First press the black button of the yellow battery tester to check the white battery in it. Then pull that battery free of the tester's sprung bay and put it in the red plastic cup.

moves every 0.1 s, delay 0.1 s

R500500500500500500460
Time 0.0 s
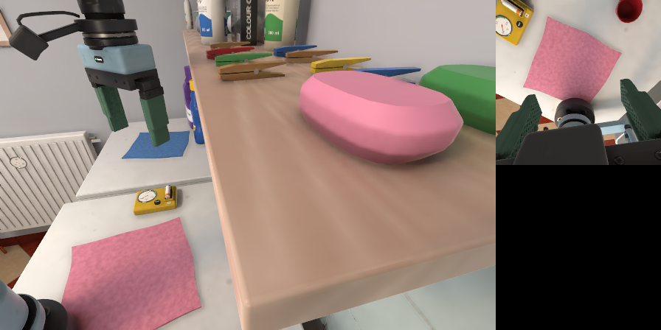C533 R457538336499600500584501446094

R498505504500498500460
R494512510500494500460
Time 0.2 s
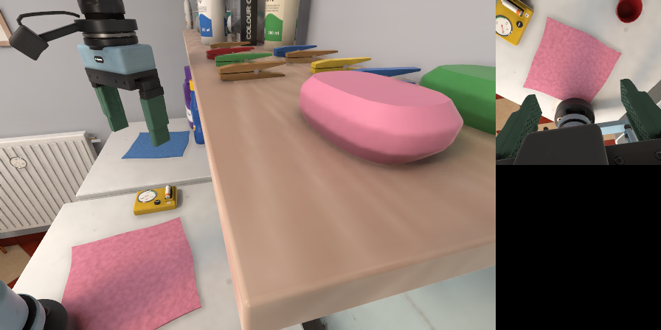C533 R456539337499600500585501447094

R490520517500490500500
R486526523500488500500
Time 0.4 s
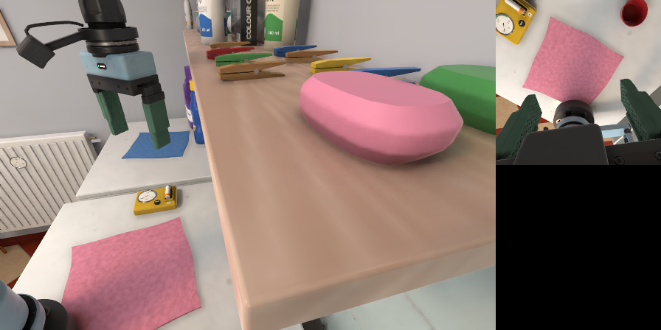C533 R454543340499600500588501453086

R485532527500488500460
R485536529500487500460
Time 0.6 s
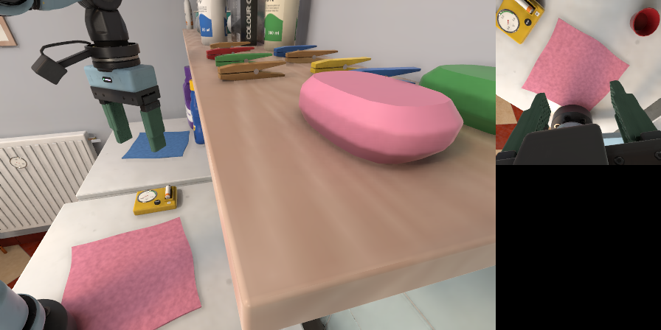C533 R451549346499600500592500461057

R485538529500487501460
R486538530501487501460
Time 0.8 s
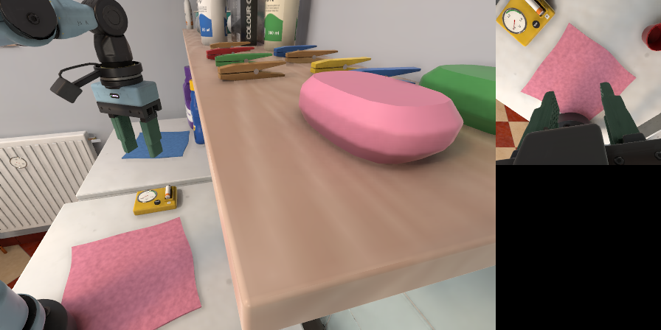C533 R448558352499600499596501471036

R487538529501487500464
R487540527500487500500
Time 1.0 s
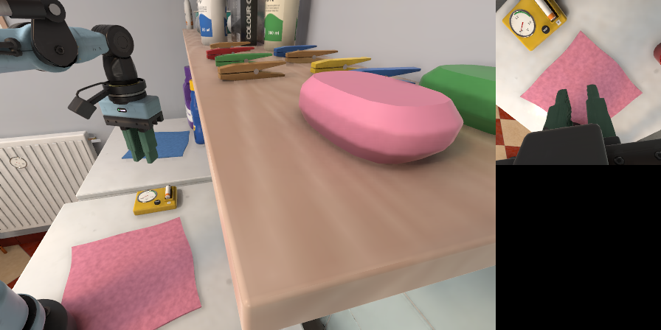C533 R445566359499600500598501480007

R486541525500487500500
R487541525501487500500
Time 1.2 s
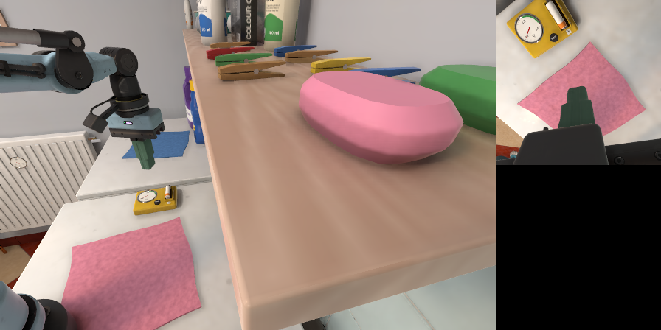C533 R442575364499600499599501489000

R488539523501487500500
R490536520500488500500
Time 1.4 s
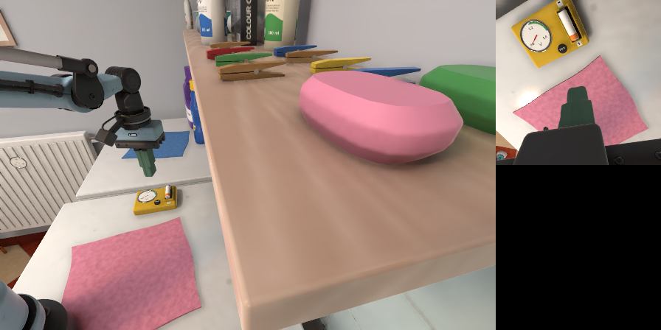C533 R440583369499600500600501499000

R491530516500488501500
R492524513500487501500
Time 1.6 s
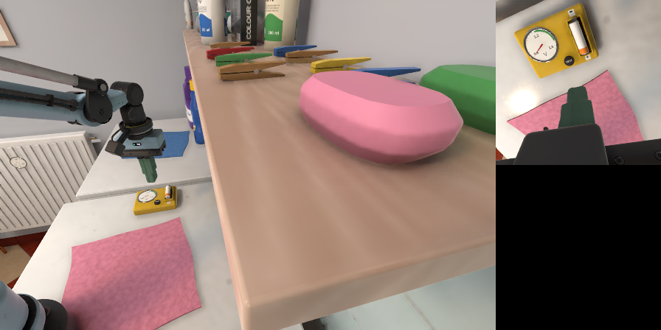C533 R438590373499600499600501508000

R494517509500488500500
R496511506500491500500
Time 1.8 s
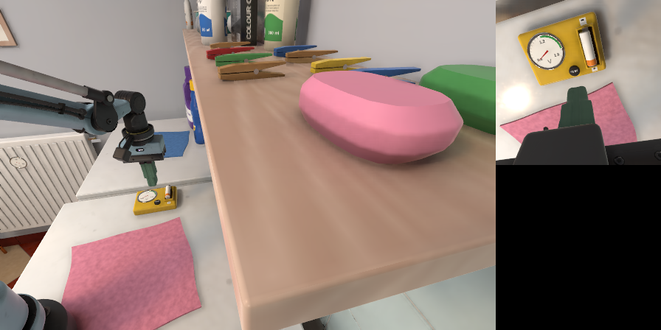C533 R436594375499600499599501517000

R498506504500495500500
hold
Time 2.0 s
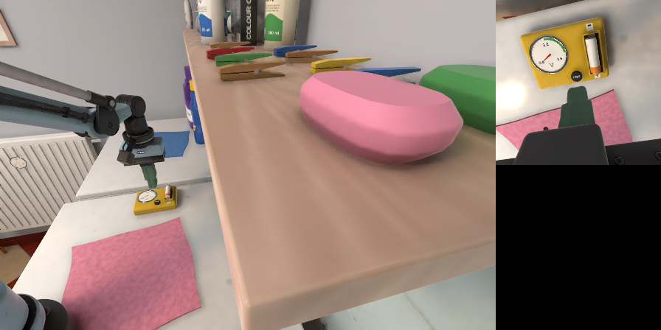C533 R436596376499600499598501521000

R500500500
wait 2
R500504499
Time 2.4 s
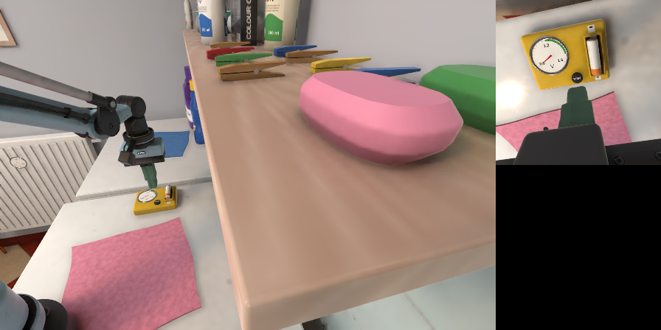C533 R436596376499600499598501522000

R499511499
R499518499
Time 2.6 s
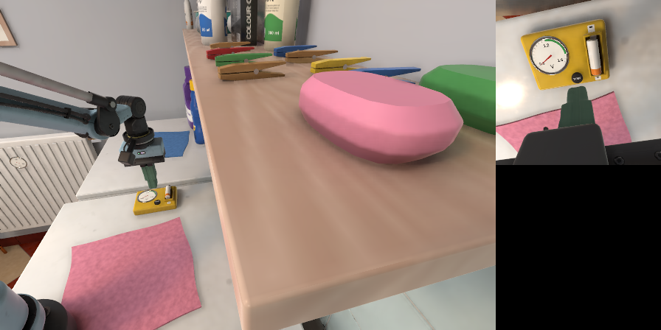C533 R436597375499600499598501521000

R500522500
R500521501
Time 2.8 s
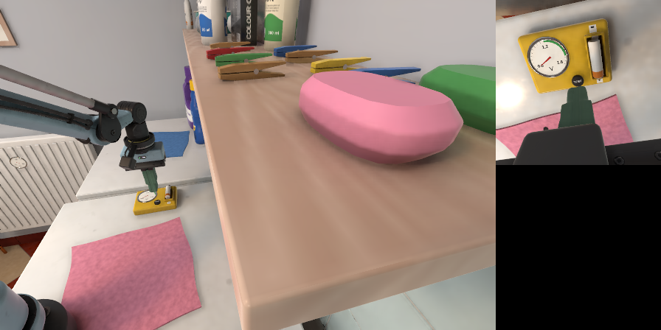C533 R436601375499600499598501521000

R500517500
R499514500
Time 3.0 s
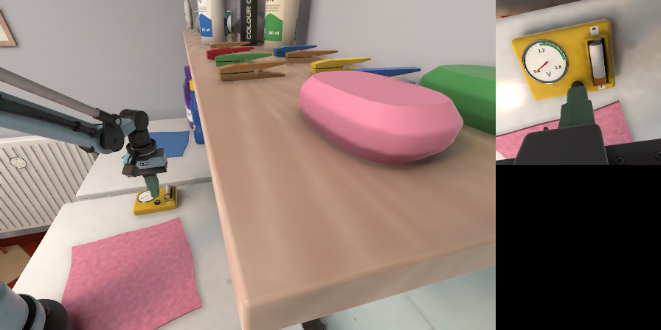C533 R436606375499600499598501521000

R500511500
R500508500
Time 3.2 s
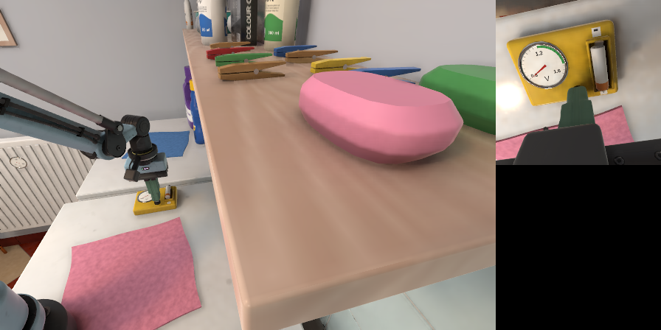C533 R436608375499600499598501521000

R499505499
R499504499
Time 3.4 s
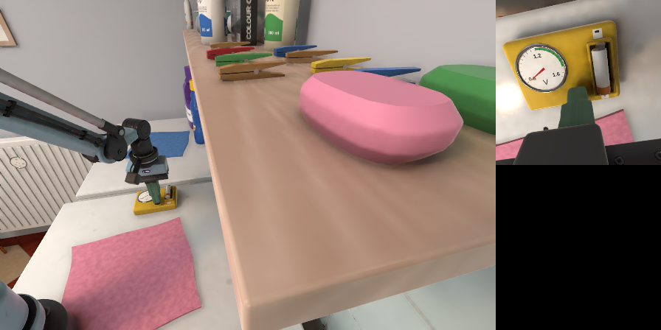C533 R436610375499600499598501521000

R500503500
R500502500
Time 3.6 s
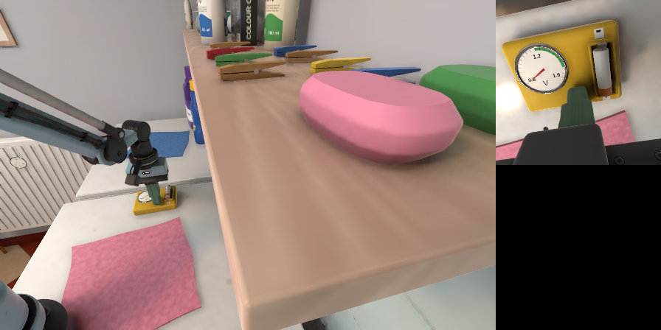C533 R435611375499600499598501521000

R500502500
R499502500
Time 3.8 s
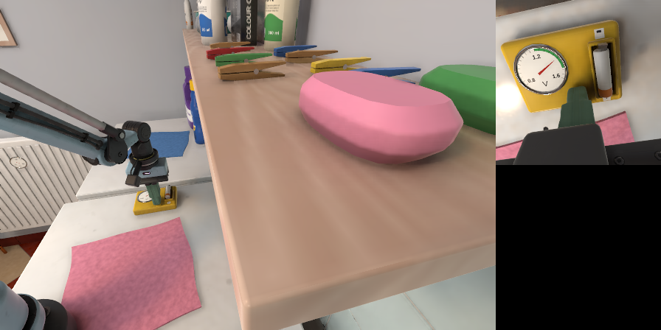C533 R435611375499600499598501521000

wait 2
R500501500
R500496500
R500489501500500500524
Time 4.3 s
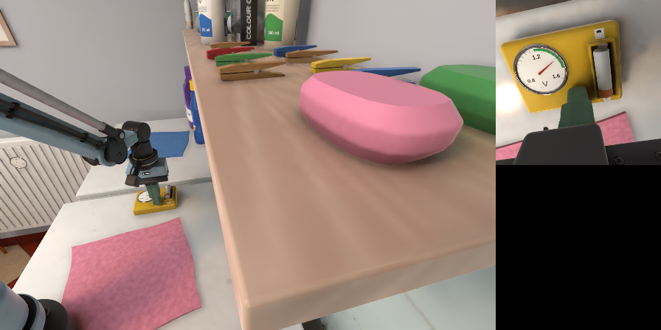C533 R435611375499600499598501521000

R502486504
R505486508
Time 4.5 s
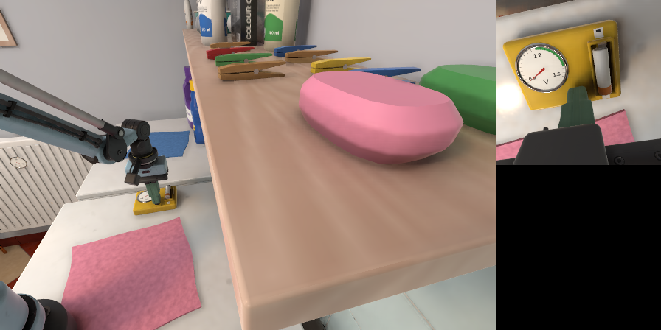C533 R435608375499600499598501521000

R508489512
R508493515
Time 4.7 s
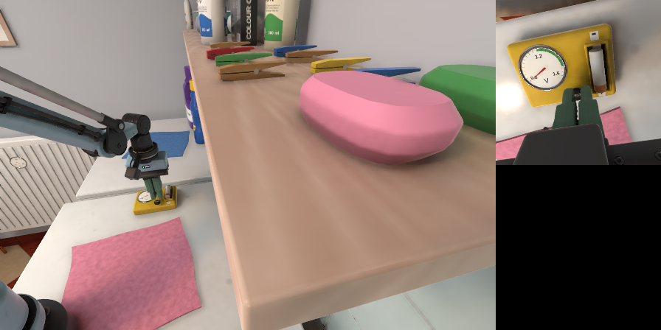C533 R437605377499600499598501521022

R507499515
R506503512
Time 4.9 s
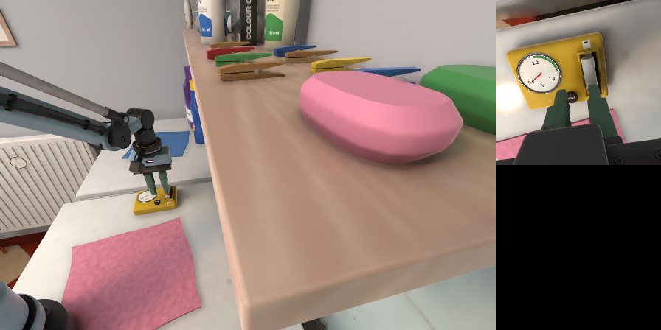C533 R438604381499600499598501521024

R505507508
R503509504
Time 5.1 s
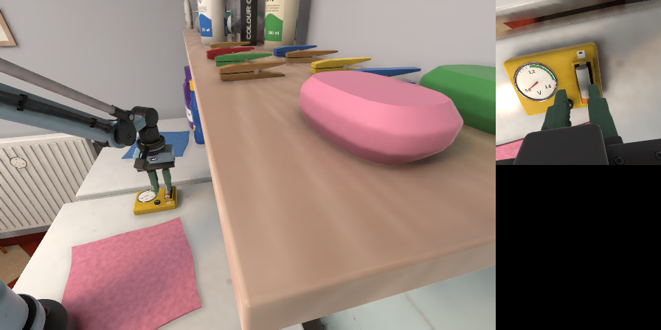C533 R440605383499600499598501521024

R501509502
R500507501
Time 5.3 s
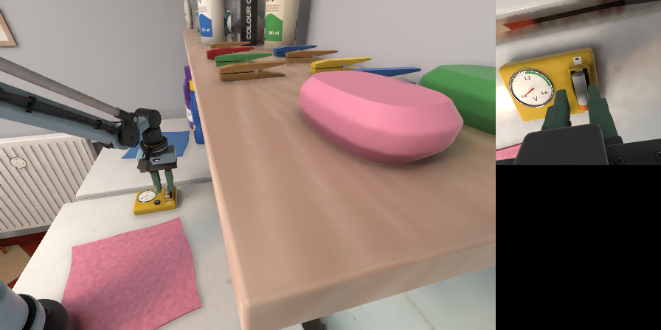C533 R440607384499600499598501521024

R500506500
R500504500
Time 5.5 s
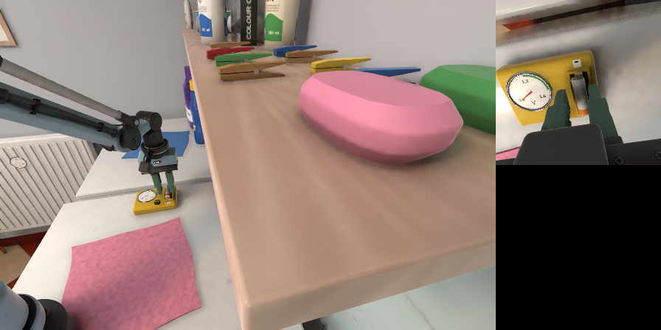C533 R440608384499600499598501521024

R501502500
R501502500
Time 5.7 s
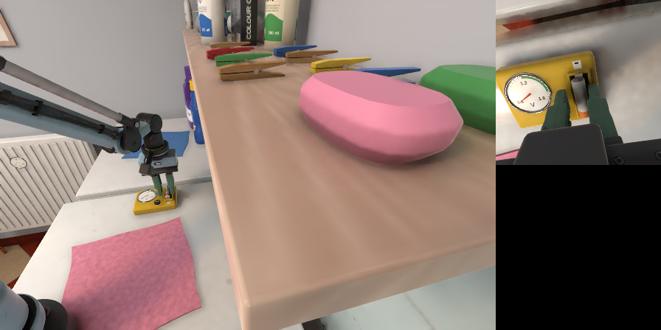C533 R440609384499600499598501521024

hold
hold
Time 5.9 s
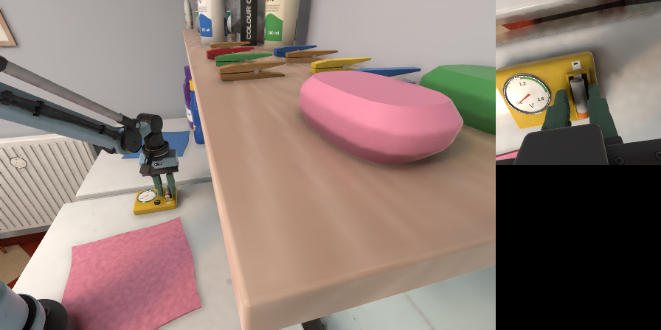C533 R441609384499600499598501521024

R500501500500500500476
hold
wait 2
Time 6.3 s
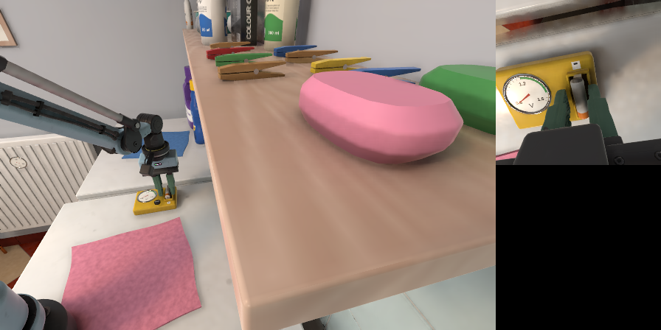C533 R441609384499600499598501521014

hold
hold
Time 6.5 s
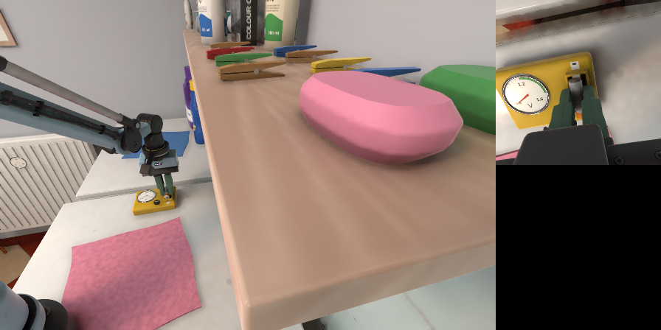C533 R440609384499600499598501521013

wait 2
R500500500496500499500
R500500500492500498500
R500500500489500497500
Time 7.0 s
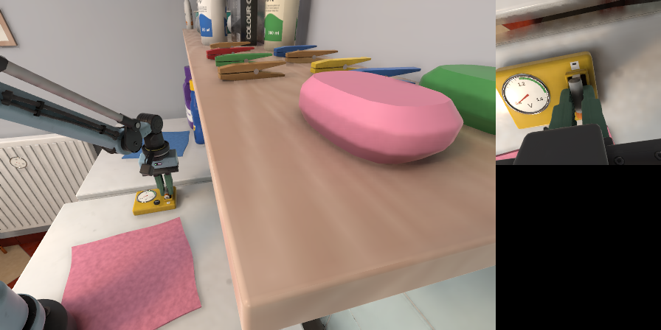C533 R440609384500600496598501521013

R500499500490500497500
R501496500494500498500
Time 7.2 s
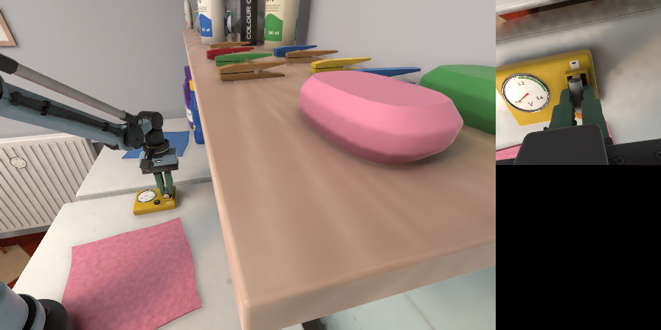C533 R441609384502599488598501521013

R501493500
R501487500
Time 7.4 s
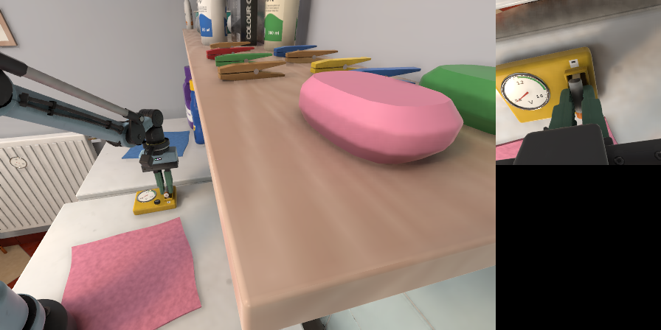C533 R441608384503599485598500521013

R500484500
R500486500
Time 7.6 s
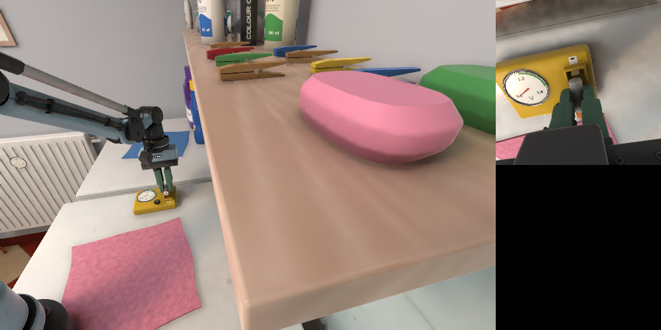C533 R441605384503599485598500521013

R499490500
R499494500
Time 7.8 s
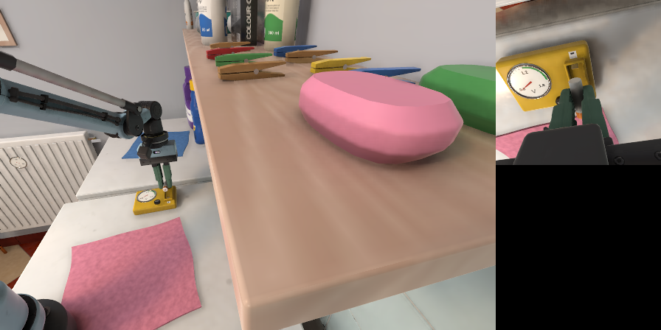C533 R441602384503599485598500521013

hold
hold
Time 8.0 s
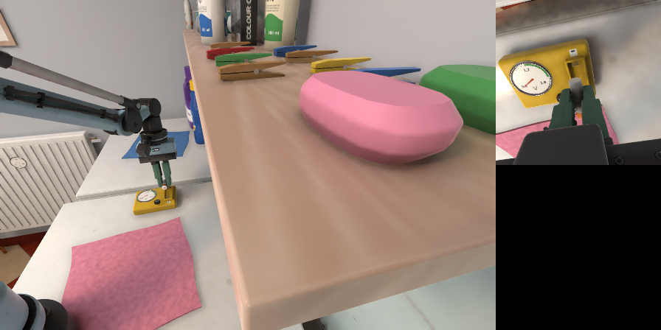C533 R441601384503599485598500521013

hold
R507497492
R516493484501500501500
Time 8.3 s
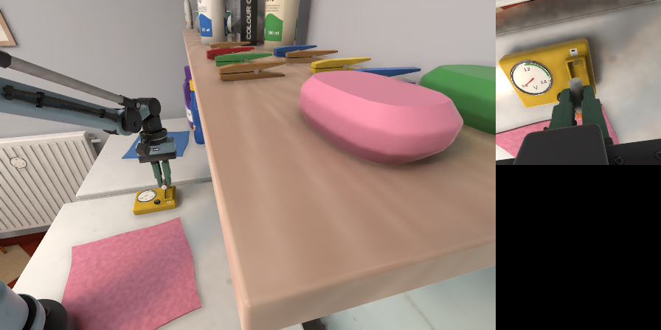C533 R441601383503599485598500521013

R526491477502500501500
R533490471502500501500
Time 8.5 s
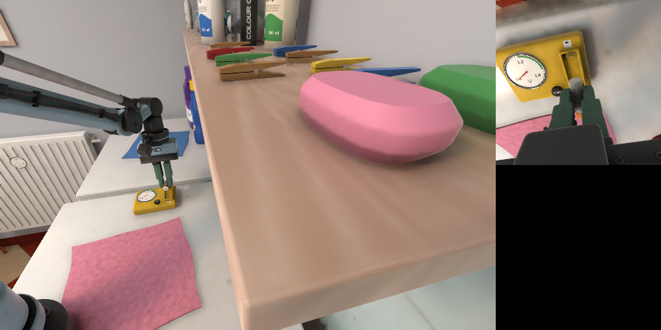C533 R445599379502599486598501521013

R537491467502500500500
R538493465502500500500
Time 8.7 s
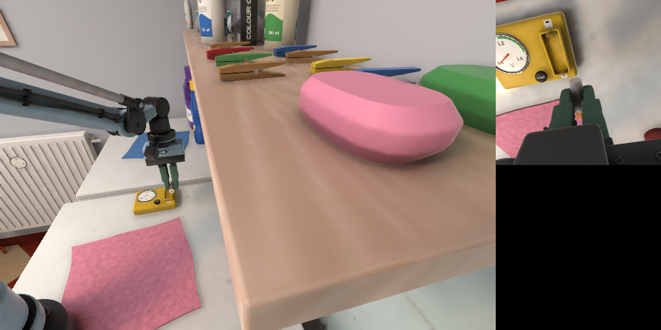C533 R452597373501599488598501521013

R538496463502500500500
R539498462502500500500
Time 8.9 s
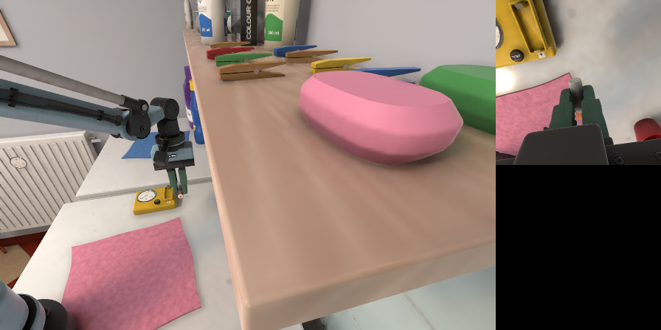C533 R460596365501599489598501521013

R540499464502500500500
R540499466502500500500
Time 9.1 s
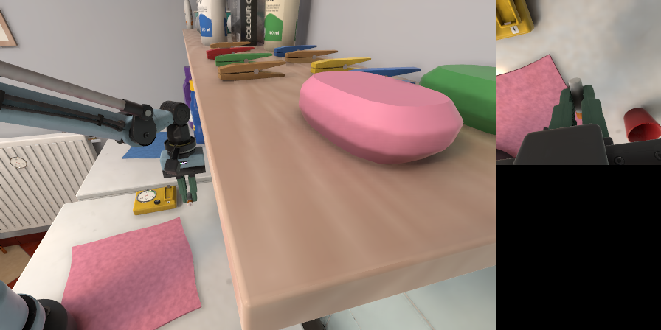C533 R469596357501600491598501521013

R541499466502500500500
R540500466503500500500
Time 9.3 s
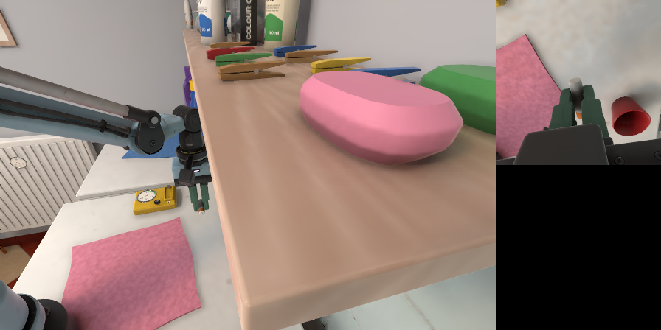C533 R477595350500600493598501521013

R537502468
R533502472502500500500
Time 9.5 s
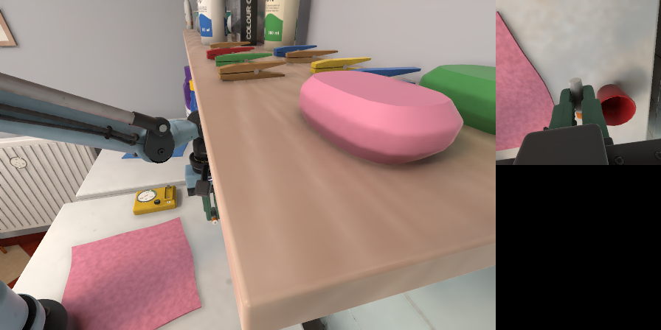C533 R485596342500600495598501521013

R528503477502500501500
R523504481502500501500
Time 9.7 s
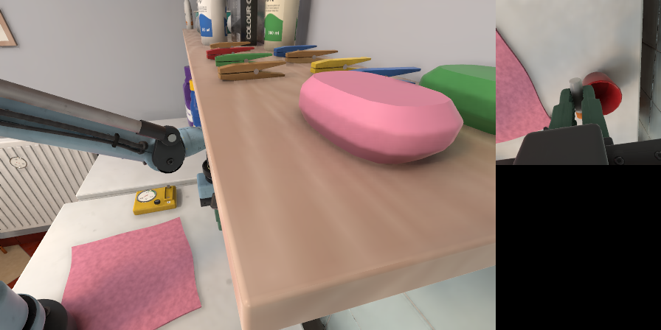C533 R492596336500600497598501522013

R516505487502500500500
R510504493
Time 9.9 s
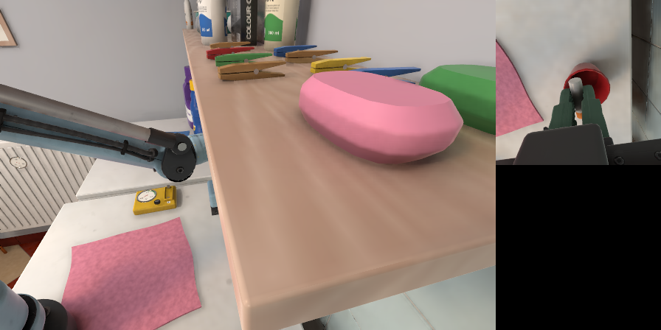C533 R496597333499600498598502522013

R505502497
hold
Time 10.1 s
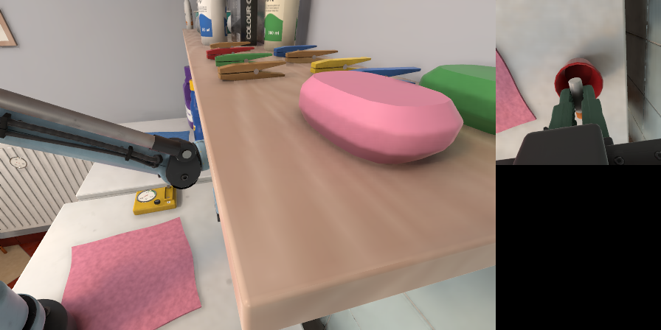C533 R498598332499600499598501522013

hold
hold
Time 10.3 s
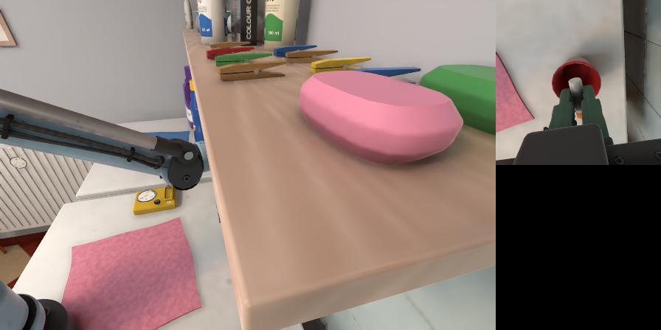C533 R498598331499600499598501522013

R498509500
R497518499
R498522500
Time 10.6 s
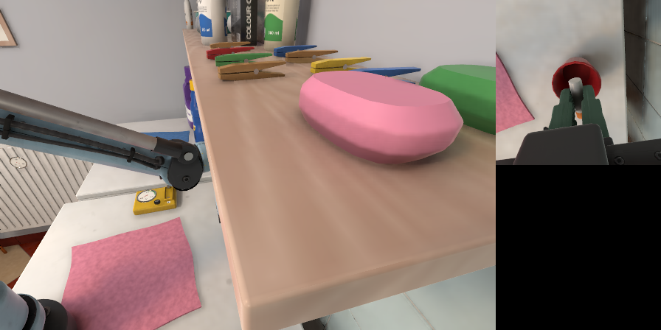C533 R498600331499600499598501522013

R499522501
R499518501
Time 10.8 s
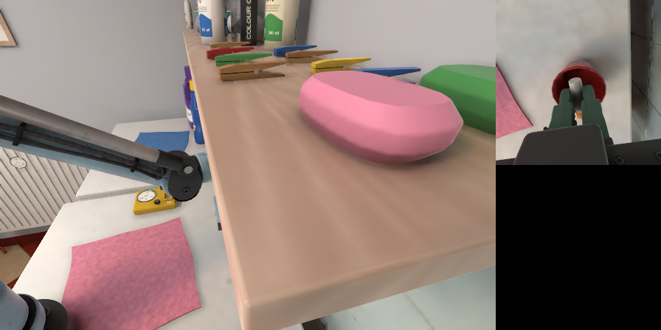C533 R497605331499600499598501522013

R499514500
R500509500
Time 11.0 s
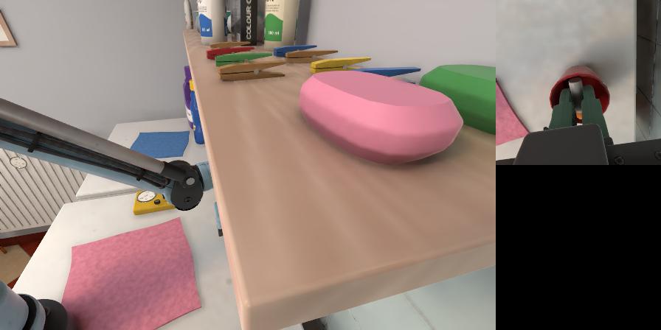C533 R497609331499600499598501522013

R500506500
R500504501
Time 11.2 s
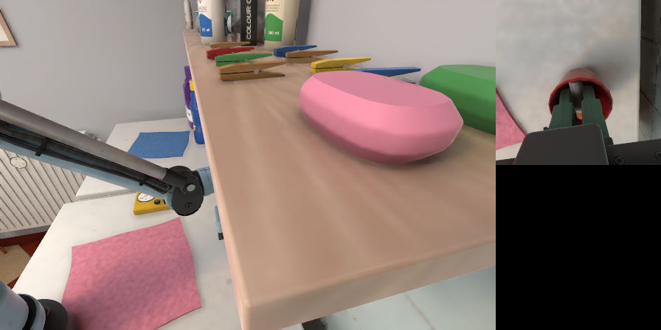C533 R497611331499600499598501522013

R500503501500500500515
R500501501500500500506
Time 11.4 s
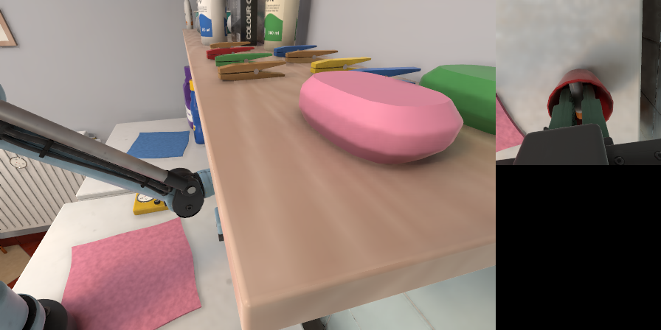C533 R497611332499600499598501522013

hold
R500501500
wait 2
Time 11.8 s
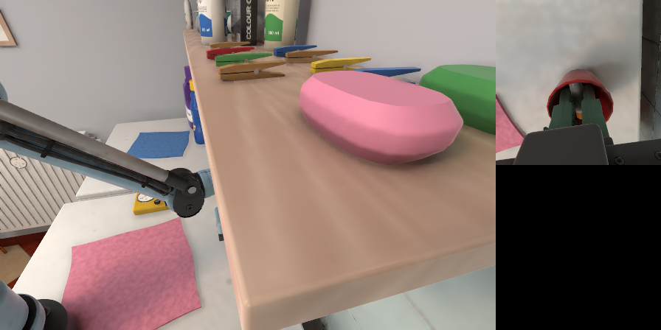C533 R497611332499600499598501522013

hold
hold
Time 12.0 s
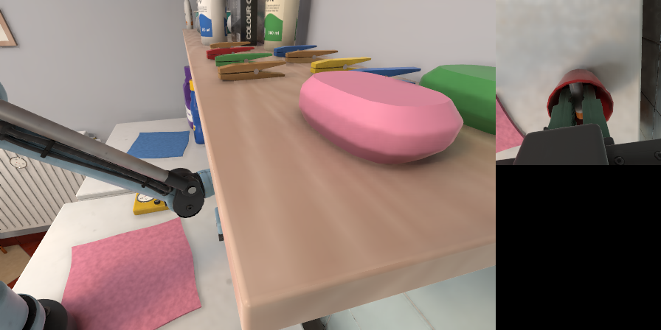C533 R497612332499600499598501522025

hold
hold
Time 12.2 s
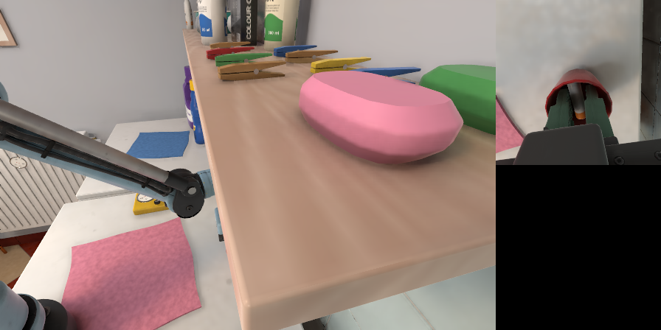C533 R497612332499600499598501522019

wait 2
R500493500
R500485501
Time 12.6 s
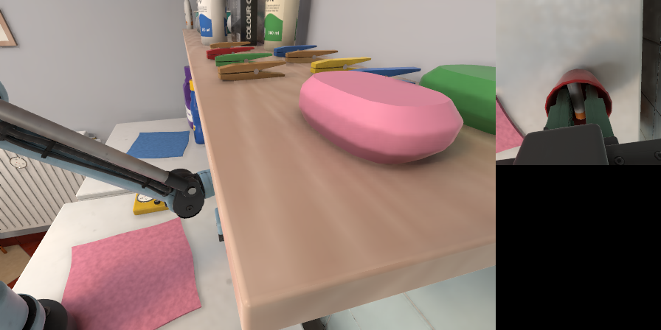C533 R497611332499600499598501522019

R500476501
R499471501500500500540
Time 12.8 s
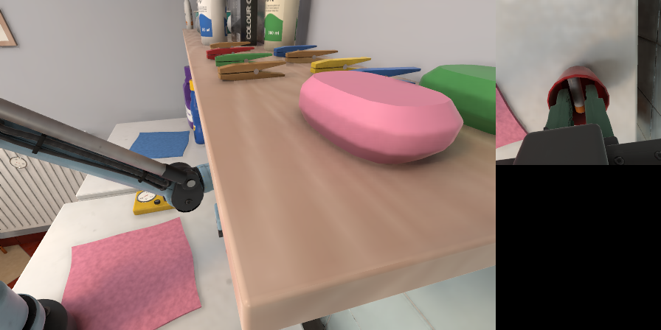C533 R497606332499600499598501522019

R494470497500500500540
R488472493500500500540
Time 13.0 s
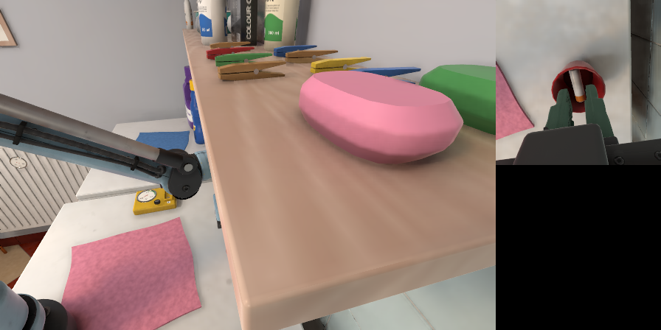C533 R496599332499600499598501522024

R485480491500500500540
R486488492500500500540
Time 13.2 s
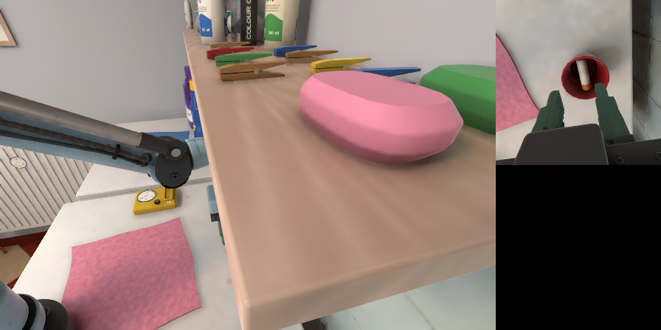C533 R493594330499600499598501522053

R491495495500500500540
R497499498500500500527
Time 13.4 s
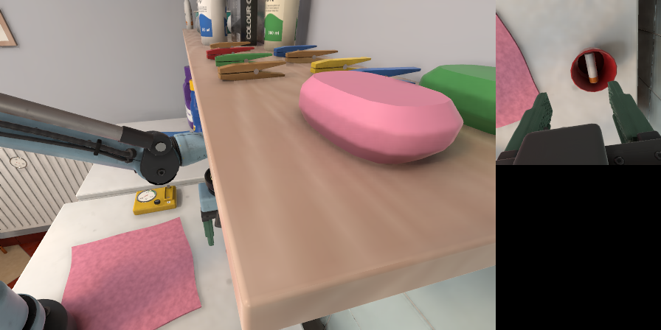C533 R491593328500600499598501522082

hold
R500500500
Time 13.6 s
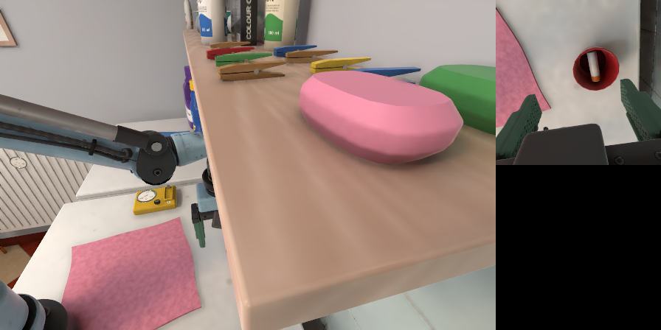C533 R491593328500600499598501522094

hold
hold
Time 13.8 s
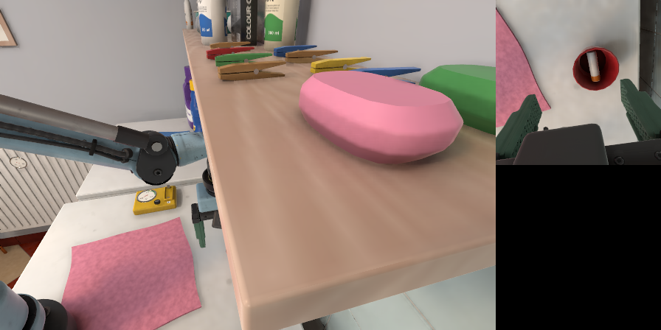C533 R491593328499600499598501522094

hold
hold
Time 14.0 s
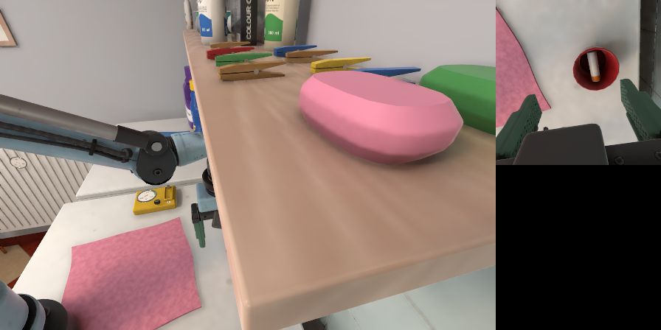C533 R491593328499600499598501522094

hold
hold
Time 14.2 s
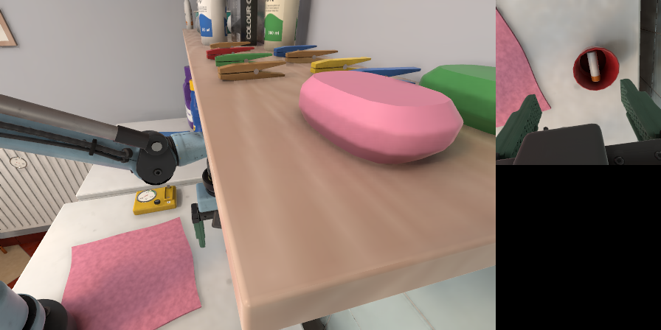C533 R491593328499600499598501522094

hold
hold
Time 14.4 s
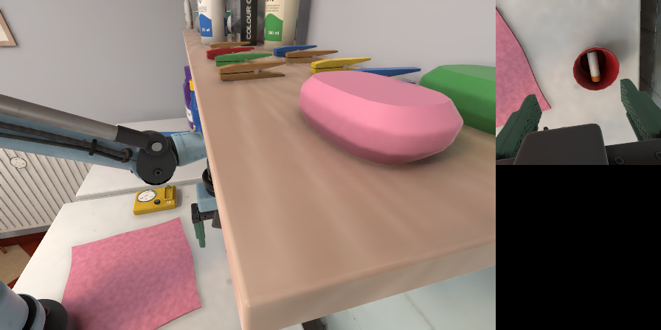C533 R491593328499600499598501522094

done
